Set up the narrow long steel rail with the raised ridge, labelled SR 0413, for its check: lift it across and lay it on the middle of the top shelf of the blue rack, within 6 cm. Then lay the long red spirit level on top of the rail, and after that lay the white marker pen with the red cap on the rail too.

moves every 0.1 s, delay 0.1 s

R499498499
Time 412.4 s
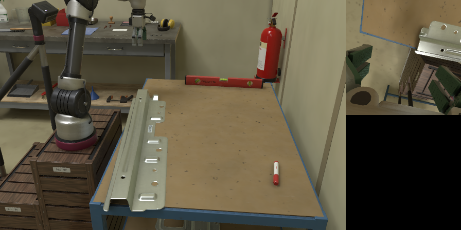C527 R451623707498600502490502401112

R499501495500499500500
R499506490500498500500
R499511483501494500500
R499514479501488500500
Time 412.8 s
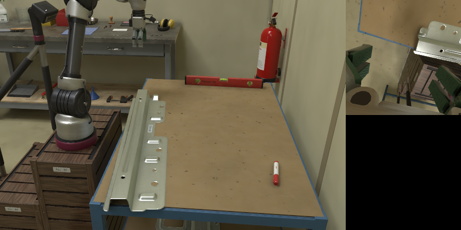C527 R451626704498600502494502400112

R500515477501484499500
R499514479500482499500
R499513480500481500500
R500514480501481500500
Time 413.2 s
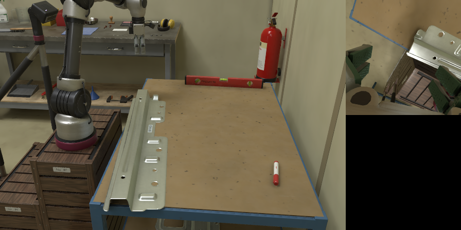C527 R451632695498600502519503402112

R501515479501482499500
R501515478501482499487
R500515478500481499500
R500515479500481499500
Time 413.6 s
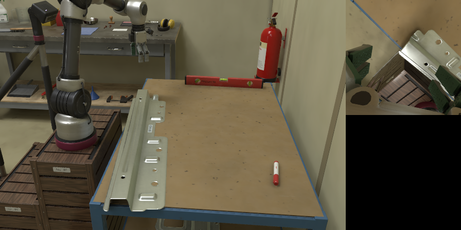C527 R452639686497600503545504411112

R500515480501481499500
R500514480501481499500
R500514479501482499500
R500516479500482499500
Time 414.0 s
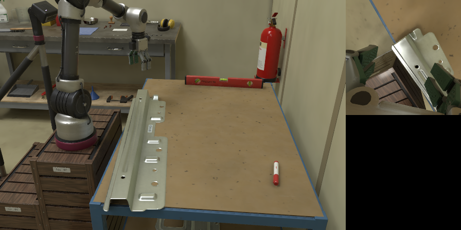C527 R453646678498600504567505426099

R500517480500481499500
R499516481501481499500
R499515482501482499500
R499516483501482499500
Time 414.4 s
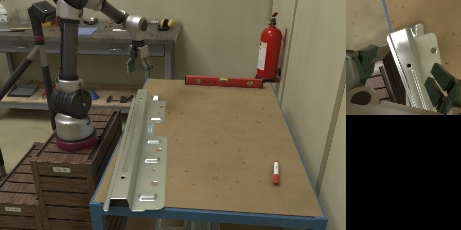C527 R454654670497600504585505447099

R499517484500481499500
R500517483500481498500
R500517483501482498500
R500517484501482499500
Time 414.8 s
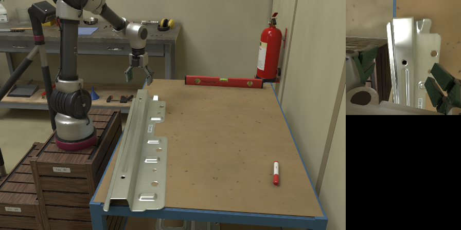C527 R454661663498600505596503472099

R500519484501482499500
R500522485501482498500
R499522488500487498500
R499519492500493499500
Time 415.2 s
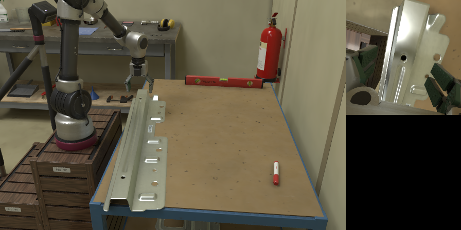C527 R455671658498600505600502496099

R499512496500497500500
R499505498
hold
hold
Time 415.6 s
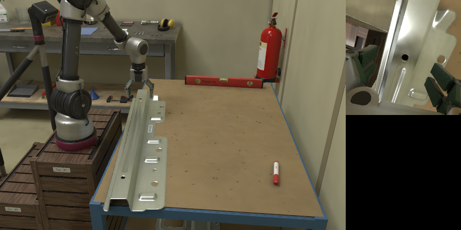C527 R455674657498600505600502499099

hold
hold
R499498500
R498497500
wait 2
R499500500
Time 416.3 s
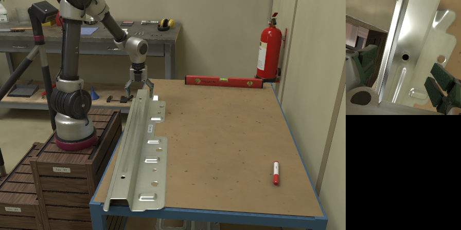C527 R454674657498600505600502499099

R500507501
R500515502
R500524502
R499528501
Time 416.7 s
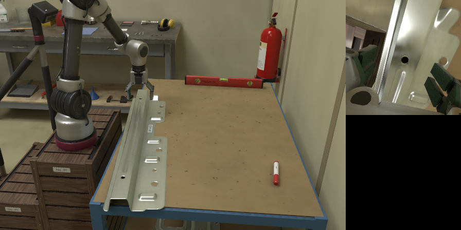C527 R455680658498600505600502499099

R499525500
R499517500500500499460
R499509500500500499460
R498503500500500500460
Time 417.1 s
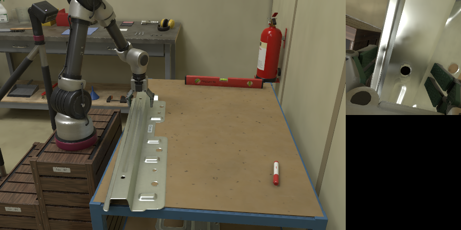C527 R455688658498600505600502499099

hold
R499498499
R500498499501500500460
R499499500500500500460
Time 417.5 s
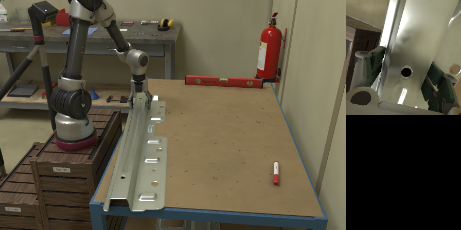C527 R455688658498600505600502499071

R498500500500500500490
R498500500500500500490
R499500500500500500490
R499499500
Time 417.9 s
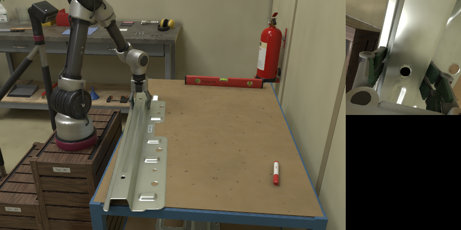C527 R455688658499600505600502499071

R499497499501500500500
R499494499
R499489498502500500500
R499482498
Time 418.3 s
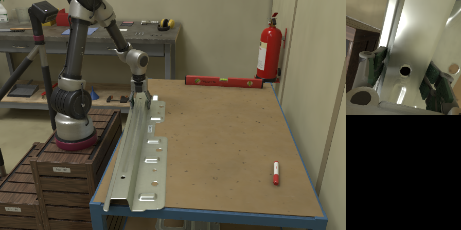C527 R455688658499600507600502499071

R499477497502500500500
R500475497502500500500
R500474497503500501500
R499474497503500501500
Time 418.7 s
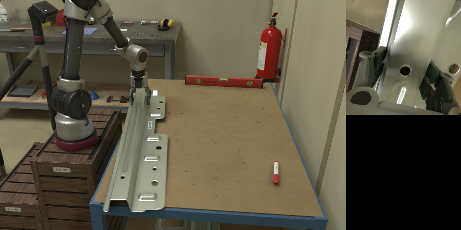C527 R455680657498599511600502499071

R498471497502500501500
R498472497502500501500
R499475497502500500500
R499480498502500500500
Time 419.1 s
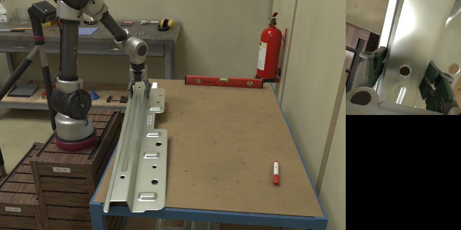C527 R454670656498599516600502499070

R500484498
R500489499501500501500
R499493499
hold
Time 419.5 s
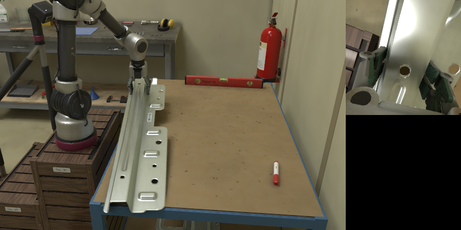C527 R455667655498598518600503499070

R499495500499500500500
hold
hold
R501495501499500500500
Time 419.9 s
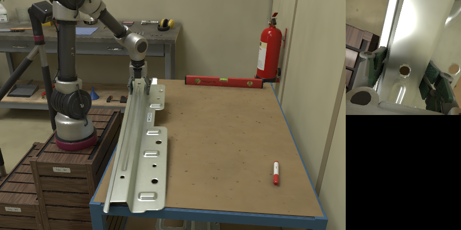C527 R455667655498598518600503499070

R504495502
R507495505499501500500
R511495508500502500500
R516495511500503500500
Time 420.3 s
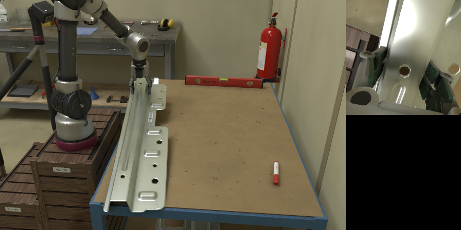C527 R458667657498599517600503497070

R520496512500503500500
R524496514500503500500
R526496515500504500500
R530495516500504499500
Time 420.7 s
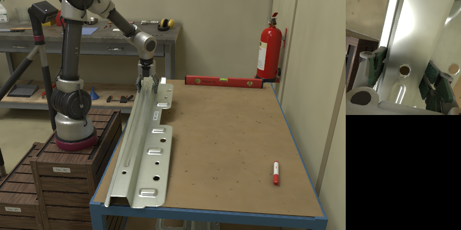C527 R467667662498598517600503492070

R534495516500505499500
R537495516500505499500
R538495517500505500500
R539495517500505500500
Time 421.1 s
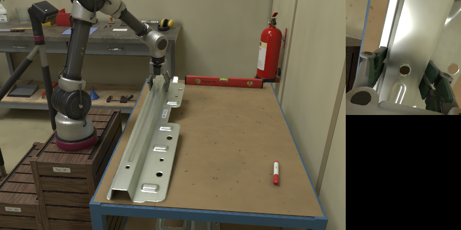C527 R482667668499599517599503485070

R542496517499506499500
R543497516499506499500
R544497516499506499500
R545499515500506499500
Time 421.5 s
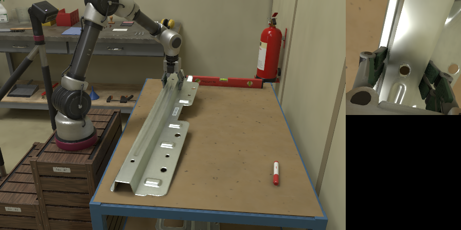C527 R500668675501599516597503475069

R547501514499506499500
R548502512499506500500
R547503511499506500500
R546503510499506500490
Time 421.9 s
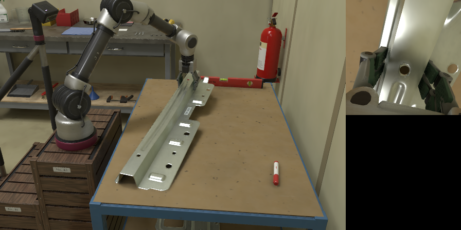C527 R520671680502599514594503466068

R545504509499505500500
R544507508499505499500
R542504507499506499490
R540503506499506499490
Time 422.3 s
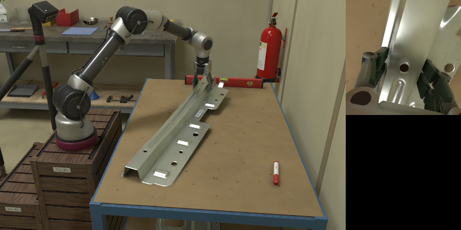C527 R538674683502599513591503459057

R538511503498505500460
R536516502498504500460
R533514502498504500460
R500501499500500499480
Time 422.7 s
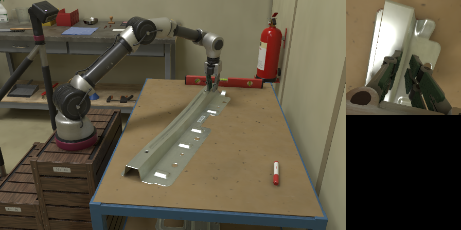C527 R547676684502599511589503455000

hold
hold
hold
hold
R498498499500500500540
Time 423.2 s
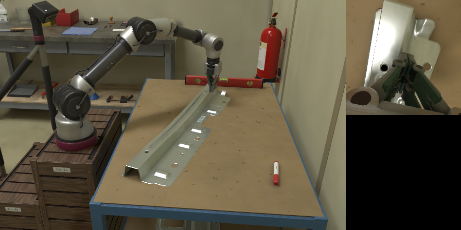C527 R547676684502599511589503455000

R498498499500500500540
R499498500500500500540
R499498500500500500540
R499498499500500500540
R499498499500500500540
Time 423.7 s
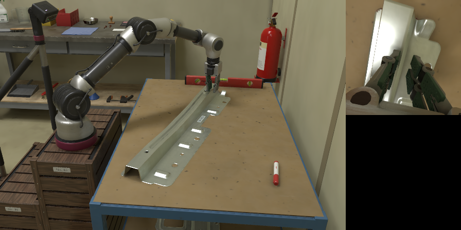C527 R547676684502599511589503455043

R499498499500500500540
R499498499500500500540
R499498499501500500520
hold
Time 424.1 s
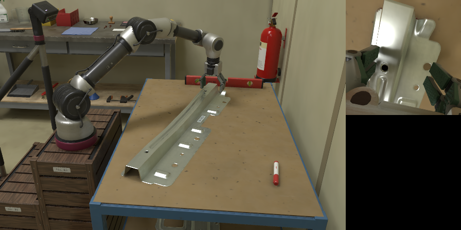C527 R547676684502599511589503455099

R497499499500500500500
R490499497
R483501495499499499500
R476505493498497499500
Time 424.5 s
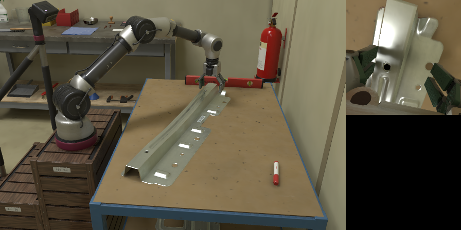C527 R544677683502599510589503455099

R475513493
R482519496
R491521499
R497519501500499500500
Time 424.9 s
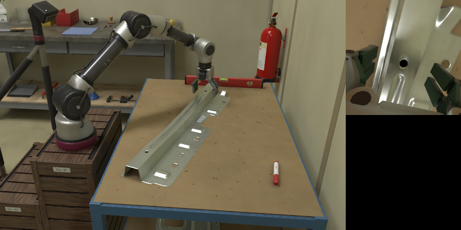C527 R537684682502600509590502457099

R499513500500499500460
R500507500500500500460
R499502500500500500460
R499499500
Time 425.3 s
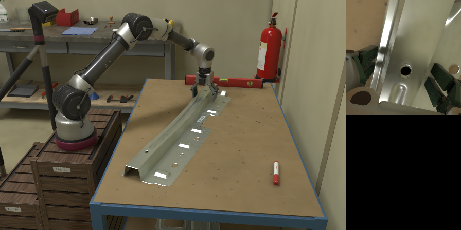C527 R537689682502600509591502458097

R499498499500500500460
R499497499500500500460
R499498499500500500490
R499498499500500500490
R499498499500500500490
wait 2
R498497499
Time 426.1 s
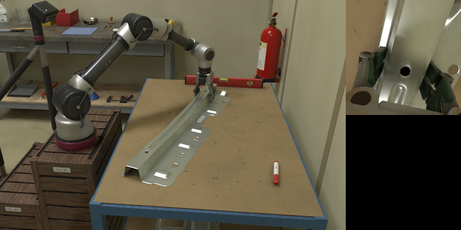C527 R537688682502600509591502458071

R498495499501500499500
R499491499
R499487499501501499500
R499482498502501500500
R499480498
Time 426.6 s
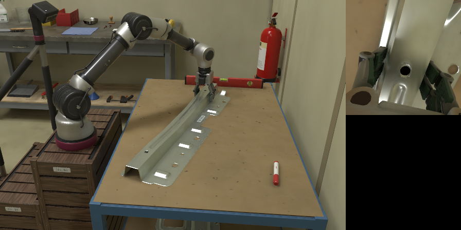C527 R537686682503599511591502458071

R499475498501501500500
R498476498501501500500
R498478497502501500500
R497482497502501500500
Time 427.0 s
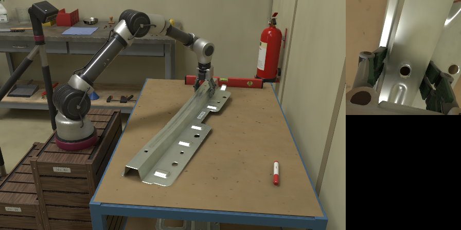C527 R537680682504599514591502458071

R498483497501501500500
R498485498501501500500
R499487498
R498490498
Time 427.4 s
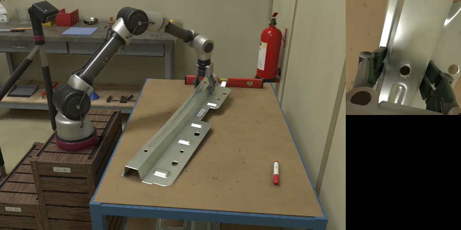C527 R537675681505599516591503458071

hold
hold
hold
R500494499
R502494499
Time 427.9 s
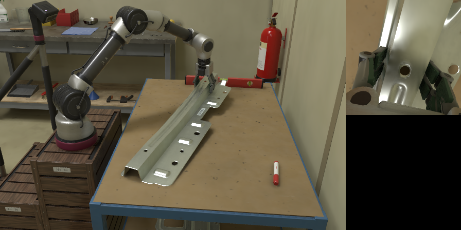C527 R537674681505599516591503458071

R506494501499502501500
R510494502500502500500
R513493503500503500500
R515494503500503500500
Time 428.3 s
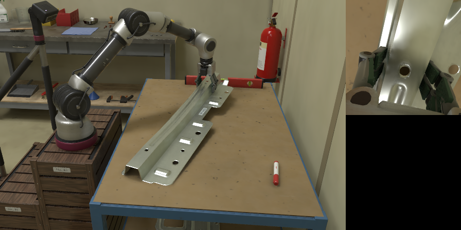C527 R541674682505599516590503456071

R518495504500503500500
R521497503500503500500
R521499503499503500500
R521501502499503500500
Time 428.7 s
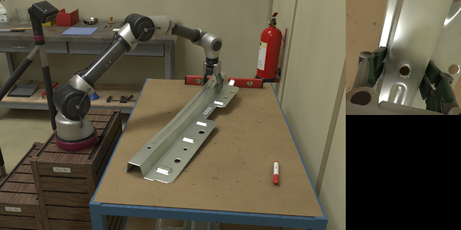C527 R549675683505599515588503452071

R521502502499503500500
R521504502499503500500
R519506502498502500500
R518507502498502500500
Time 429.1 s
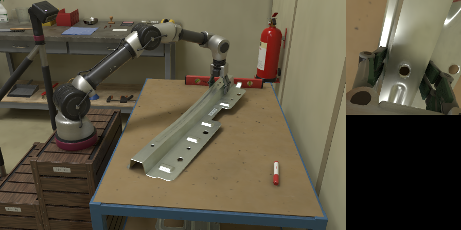C527 R558679684504599513586503448071

R517508502498502500500
R515508502498502500500
R511508501498501500500
R508507500498501500500
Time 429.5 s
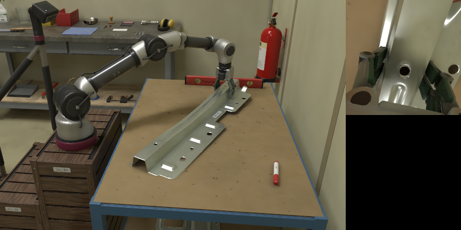C527 R565684685504599510584503446071

R504505500498500501500
R501504500
R499501499
R498502499500499499526
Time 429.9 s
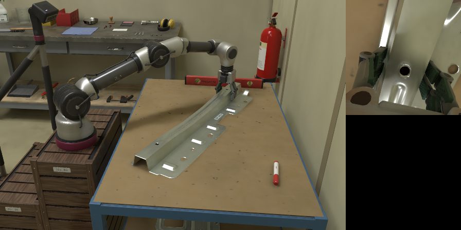C527 R566688686503600509584502445070

R498500499
R498500499499499500500
hold
hold
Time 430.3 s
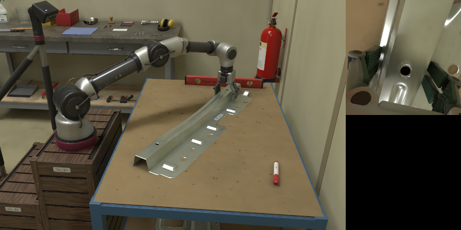C527 R566688686503600509584502446097

hold
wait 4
R499498498
hold
hold
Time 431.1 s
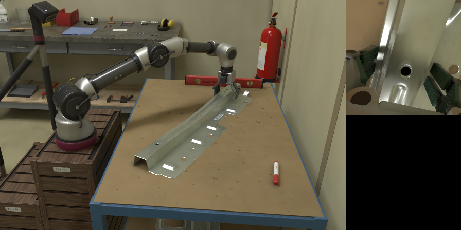C527 R566688685503600508584502446097

hold
R499490499
R499481499
R499469499501500499500
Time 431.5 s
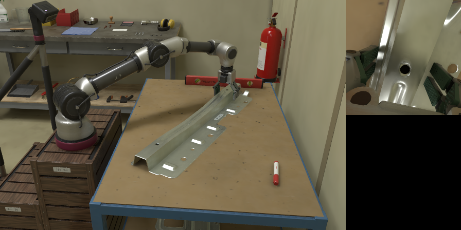C527 R566685685503600508584502446097

R499461499501501498500
R499456503502503497500
R498458509503507496500
R497468515504512496500
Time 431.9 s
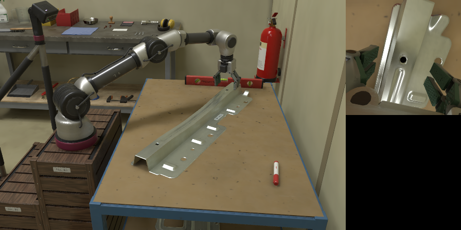C527 R566669687508599511582500442097

R496478519504516496471
R495487523505518497500
R495490524506518497500
R496493525506518497500
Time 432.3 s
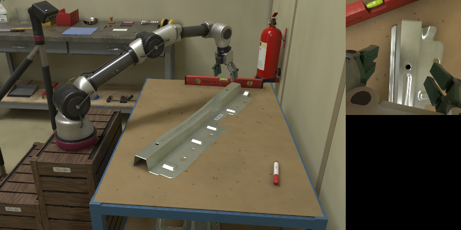C527 R564663696516598515565501424084

R497495526506518497500
R496497526506518497500
R496497526507517497500
R496498525508517498500
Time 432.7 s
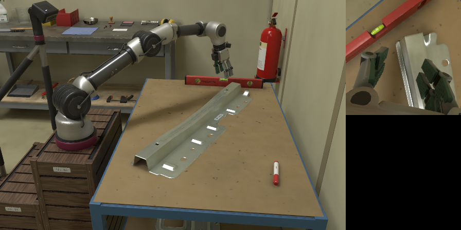C527 R563662707524596518543506410068

R496500525508517498500
R496502525508517497500
R495503525508517497500
R496505524509517498500
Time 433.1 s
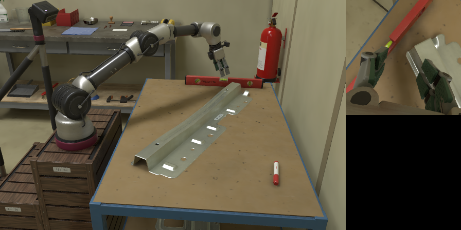C527 R562664718531593521520515403068

R497508523509517499500
R497514522508517499500
R497517519507516499500
R497518513505511500500
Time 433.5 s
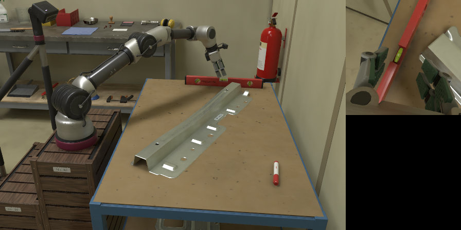C527 R560670727538590523496526404068

R498515506503506500500
R499508501
hold
hold
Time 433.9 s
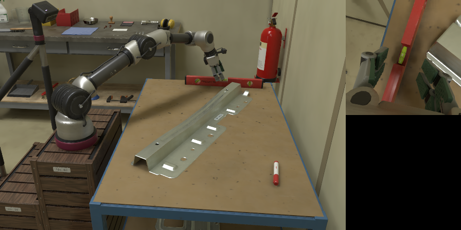C527 R560675729539589523491528405068

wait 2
R501503501501500500500
R504509502501500499500
R508515503502500498500
R510515504502500497460
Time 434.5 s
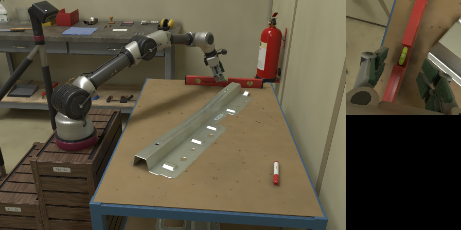C527 R562678730539589524492529405068

R509515503502500497460
R506512502502500497460
R503506500
hold
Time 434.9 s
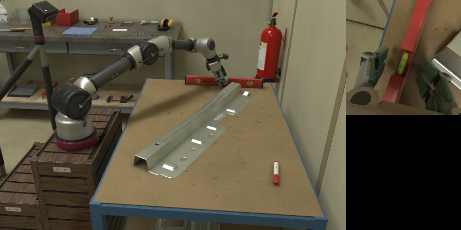C527 R565684732543587526493532406067

R499497499501500500460
R498497499501500500460
R499499499500499500490
R499499500500499499490
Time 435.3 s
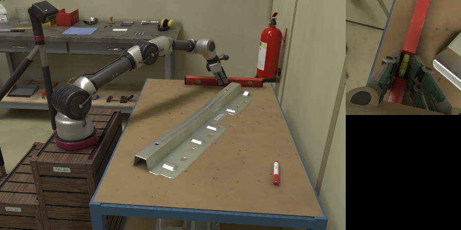C527 R565684731542586527492533406022

R499499500500499499490
R499498500500500499490
R499493500
R499486499
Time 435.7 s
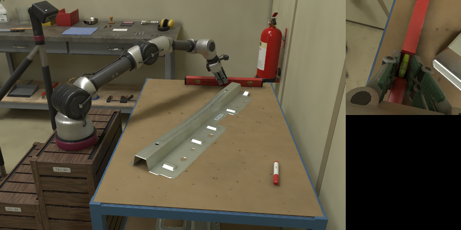C527 R565684732542587527493533406022

R499474499501500498500
R499465498502499498500
R498461499502499498500
R498462499502500498500
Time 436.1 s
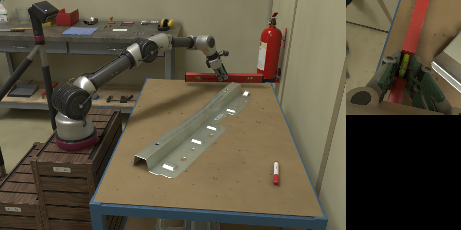C527 R565675731544585528494534406022

R498469501502500498500
R499478500502500498500
R499489499
hold
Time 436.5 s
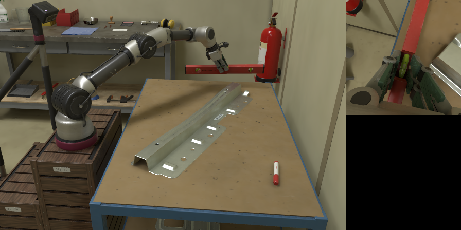C527 R565665732546584530495536407022

R499496499
hold
hold
R496497492
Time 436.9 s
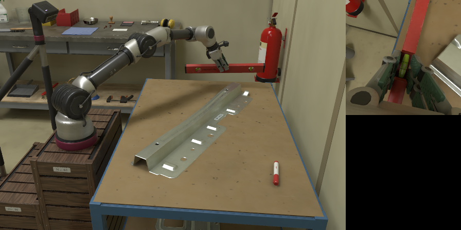C527 R565664732546584530495536407022

R493497483499499500500
R489496470498496500500
R485496461496493500500
R481496453495490500500
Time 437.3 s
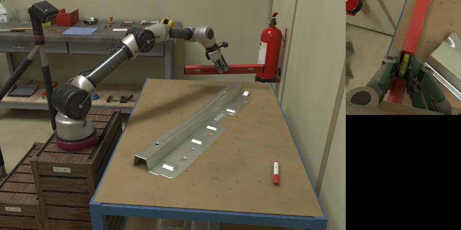C527 R563664724545584530499535406022

R478497448493487500500
R478497446492484500500
R479495446492484500500
R479495447492484500500
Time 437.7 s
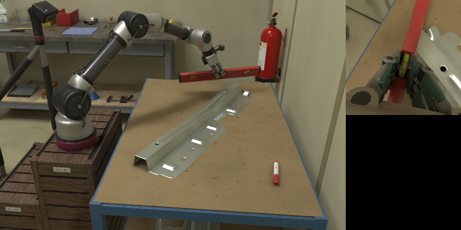C527 R555664703540586532520526405022

R479495446492484500500
R479495446493484500500
R480495445493484500500
R480496445493484500500
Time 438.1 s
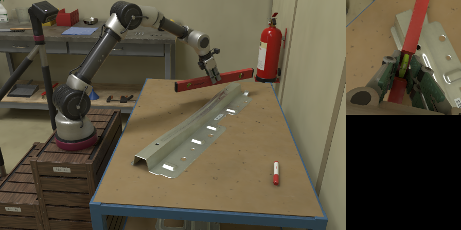C527 R546663681533589532542516411022

R480497445494483500500
R480497446494483500500
R481497447494483500500
R481498447494483499500
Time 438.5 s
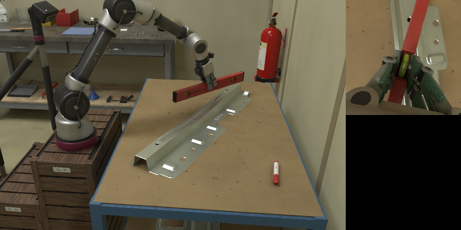C527 R538663658526591532563508423022

R480498446495483499500
R479497446496484499500
R480497446496486500500
R482503450497491500500
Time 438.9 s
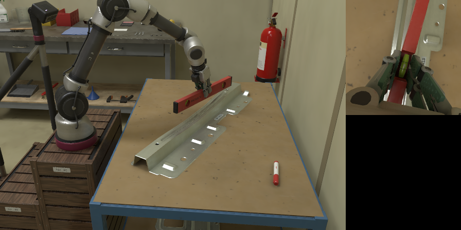C527 R530663636521592532580503441022

R484511457498496500500
R488517472
R493519486
R498516495500499501500
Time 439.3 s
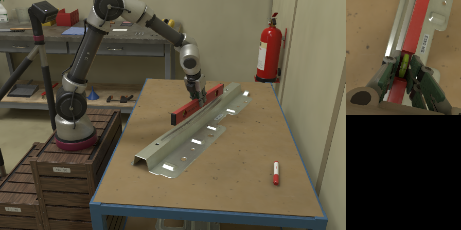C527 R525669621519593531584501445022

R499513498500499501532
R499508499
hold
R499502500498500501500
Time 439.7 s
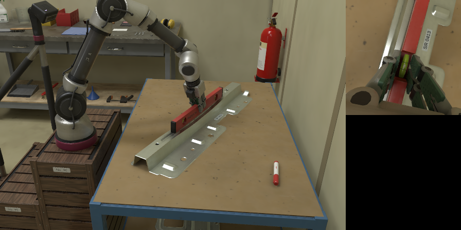C527 R525673620519593533584502446034

hold
hold
hold
hold
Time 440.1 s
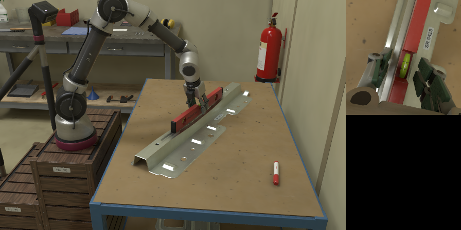C527 R525674620518593531584502446054

hold
hold
R500499502
hold
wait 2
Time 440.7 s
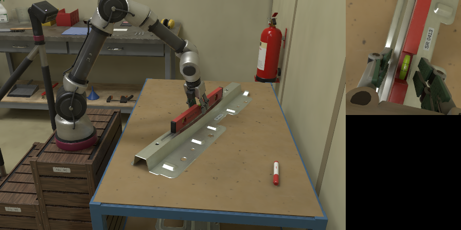C527 R525674621518593531584502446054

R498490499
R498481499
R499468499
R501461497
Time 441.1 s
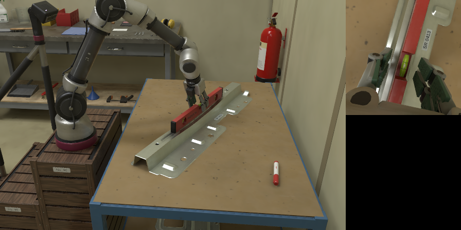C527 R524667620518593531584502446054

R508460486499499500500
R517467474498499500500
R525478463496498499500
R529489456495498498500
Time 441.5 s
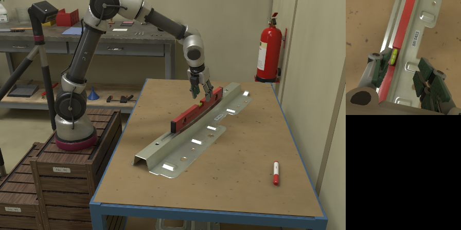C527 R531654611518594529585500447054

R530497453494497498500
R530499452494497498500
R529500451493497498500
R528500450493497498500
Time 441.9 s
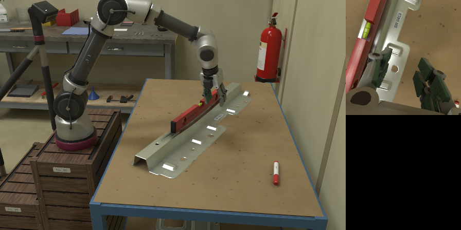C527 R543653591519596522587494451054

R528500451493497498500
R529499451493497499500
R530499451493497498500
R530499450493497498500
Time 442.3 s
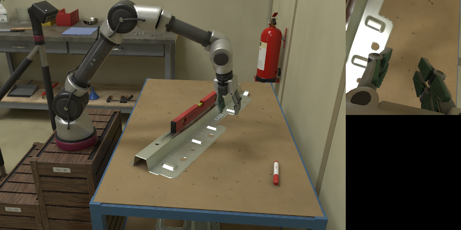C527 R556653570520597514589488456054

R529499451493497498500
R529500452493497498500
R529499453494497498500
R530499453494497499500
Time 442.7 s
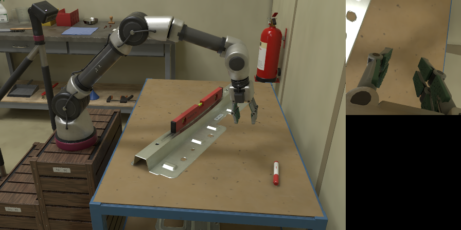C527 R568653550521598507591483462054

R530499452493497499500
R530502452493497499500
R530509452493497498500
R529519456493497498500
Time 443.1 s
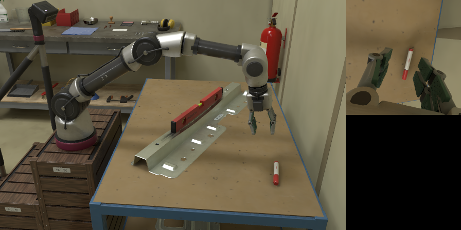C527 R580654530521598499592480468054

R522532468494497499500
R513541481494497499500
R506545492495498499500
R502542498496499499500
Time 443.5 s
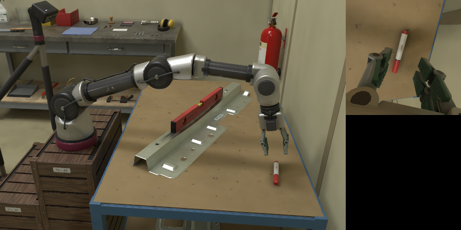C527 R587670520522597492593477473054

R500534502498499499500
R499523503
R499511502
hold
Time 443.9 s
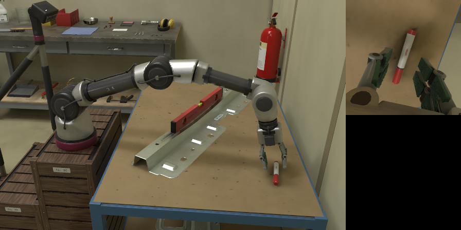C527 R587681520522597491594476474054

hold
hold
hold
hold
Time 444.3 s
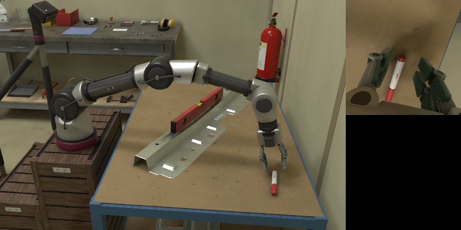C527 R587681520523597491594476474054

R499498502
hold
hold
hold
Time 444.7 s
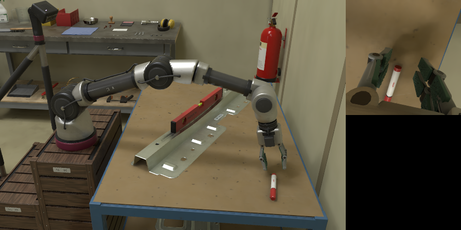C527 R587681520523597491594476474054

R496497495
R493496488499500500500
R491496479
R489498474499500500500
R487501467498501500500
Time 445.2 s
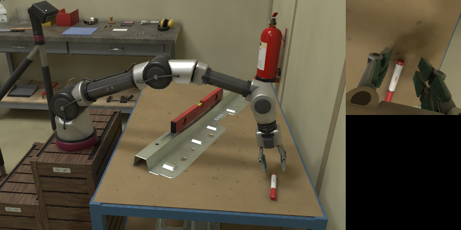C527 R585681514523597490594476474054

R487503466
R491507473
R495510482499500500460
R498512490499500500460
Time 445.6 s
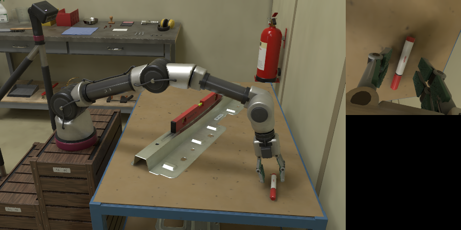C527 R580684501522597489593475474054

R500509495499500500460
R500505499500500500460
R500501501500500500467
hold
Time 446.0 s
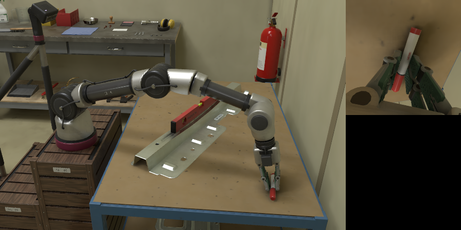C527 R580687499522597488593475474017

hold
hold
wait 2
R499498502
R499493501
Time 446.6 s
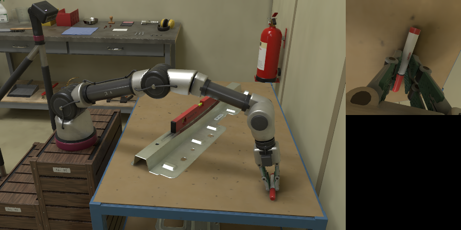C527 R581687499522597488593475474017

R499485501
R499474500
R498467500
R498465500
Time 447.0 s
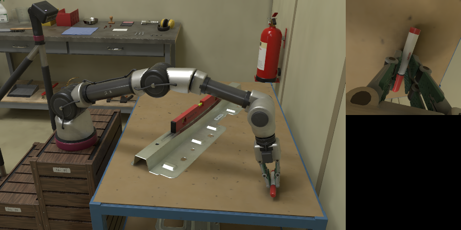C527 R581681499522597488593475474017

R498466501
R499472501499500499500
R500480501
R500489501
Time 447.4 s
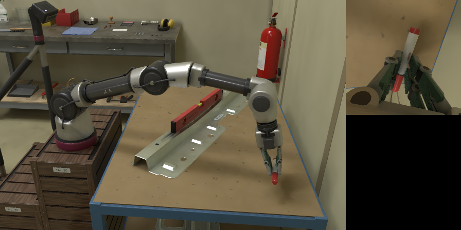C527 R580669499523596487593474474017

R499496502500500499500
hold
hold
R494492503
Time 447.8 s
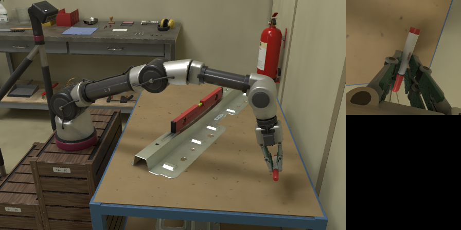C527 R580668499524596487593473474017

R488486506
R480477511500501501500
R473475516501502502500
R464473521502503503500
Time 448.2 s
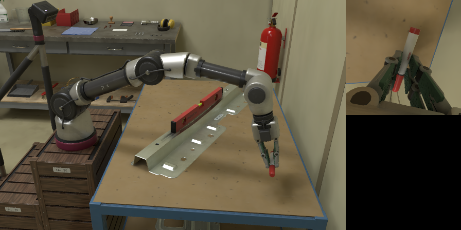C527 R575662501523596487593474473017

R457477524502504504500
R453484526502505505500
R450492526503505506500
R448497527503505506500
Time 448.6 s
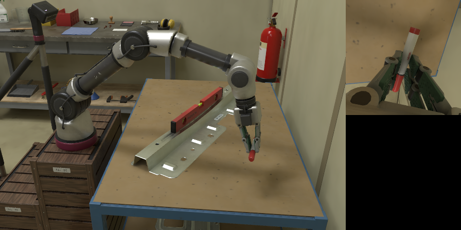C527 R558655511518598489592479467017

R448498527503505505500
R447498528502505505500
R446498528502505505500
R446498528502506506500
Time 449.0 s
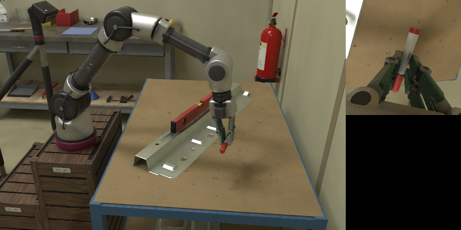C527 R536655522511599491591486460017

R448498527503506506500
R449497527502505506500
R448496527502505505500
R448496527502505505500
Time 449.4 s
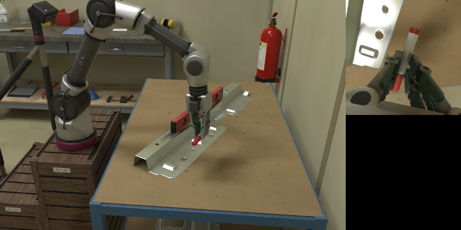C527 R515654533504600493588493453017

R450497526502505505500
R450498526502505505500
R449500526502504505500
R453506525501503504500
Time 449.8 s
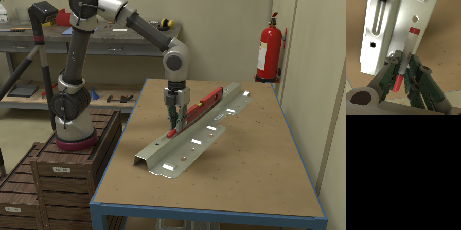C527 R494654544498600495585499447017

R461514521
R474526513
R486535507
R494534503
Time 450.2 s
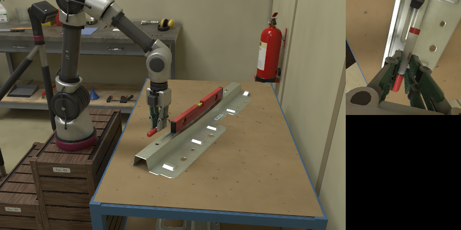C527 R480663551495600496584502445017

R497526501
R499517500
R500512500500500500533
hold
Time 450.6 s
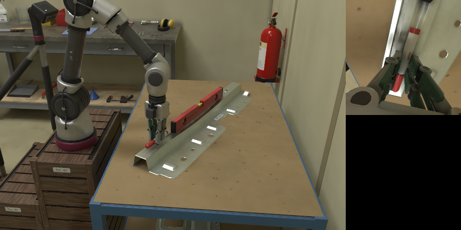C527 R480673551495600496584502445017

R499501501
hold
hold
hold
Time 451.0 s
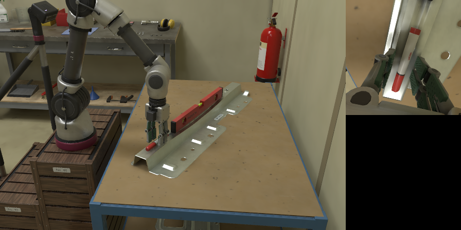C527 R480675551495600496584502445050

hold
hold
R499490500
R499480500
R499468500
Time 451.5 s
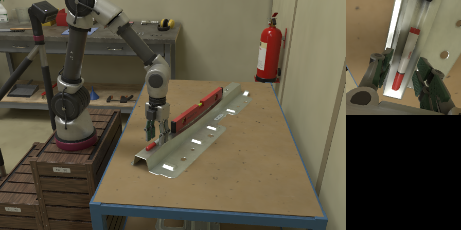C527 R479671551495600496584502445050

R498459501
R494450503
R488447505500500500500
R480452508
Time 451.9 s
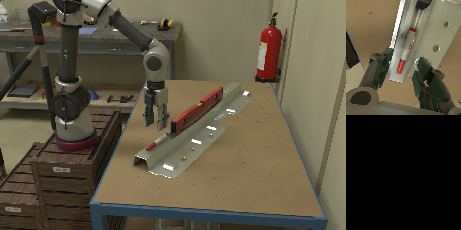C527 R477652552495600496584501445050

R475461511
R477473510
R483483508
R490492505
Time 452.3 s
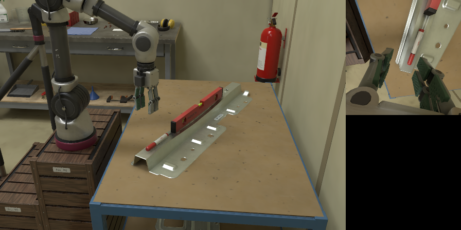C527 R469640556496600496584501445050

hold
hold
R499498500
hold
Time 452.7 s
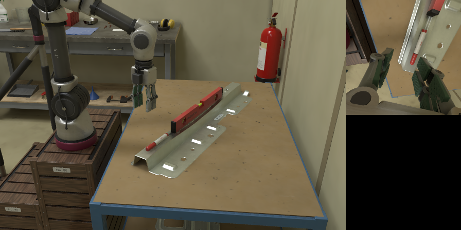C527 R468640556495600496584502445050

hold
hold
hold
hold
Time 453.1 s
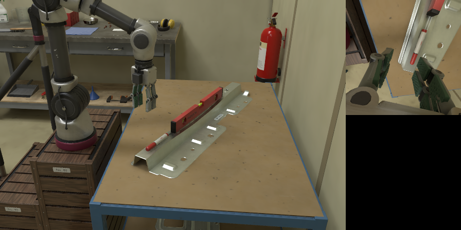C527 R468640556495600496584502445050

hold
hold
hold
hold
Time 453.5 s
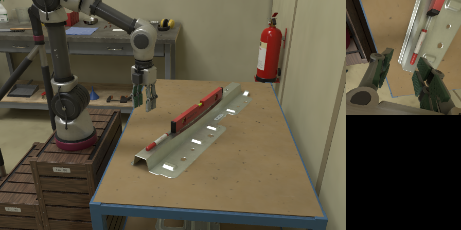C527 R468640556495600496584502445050

done
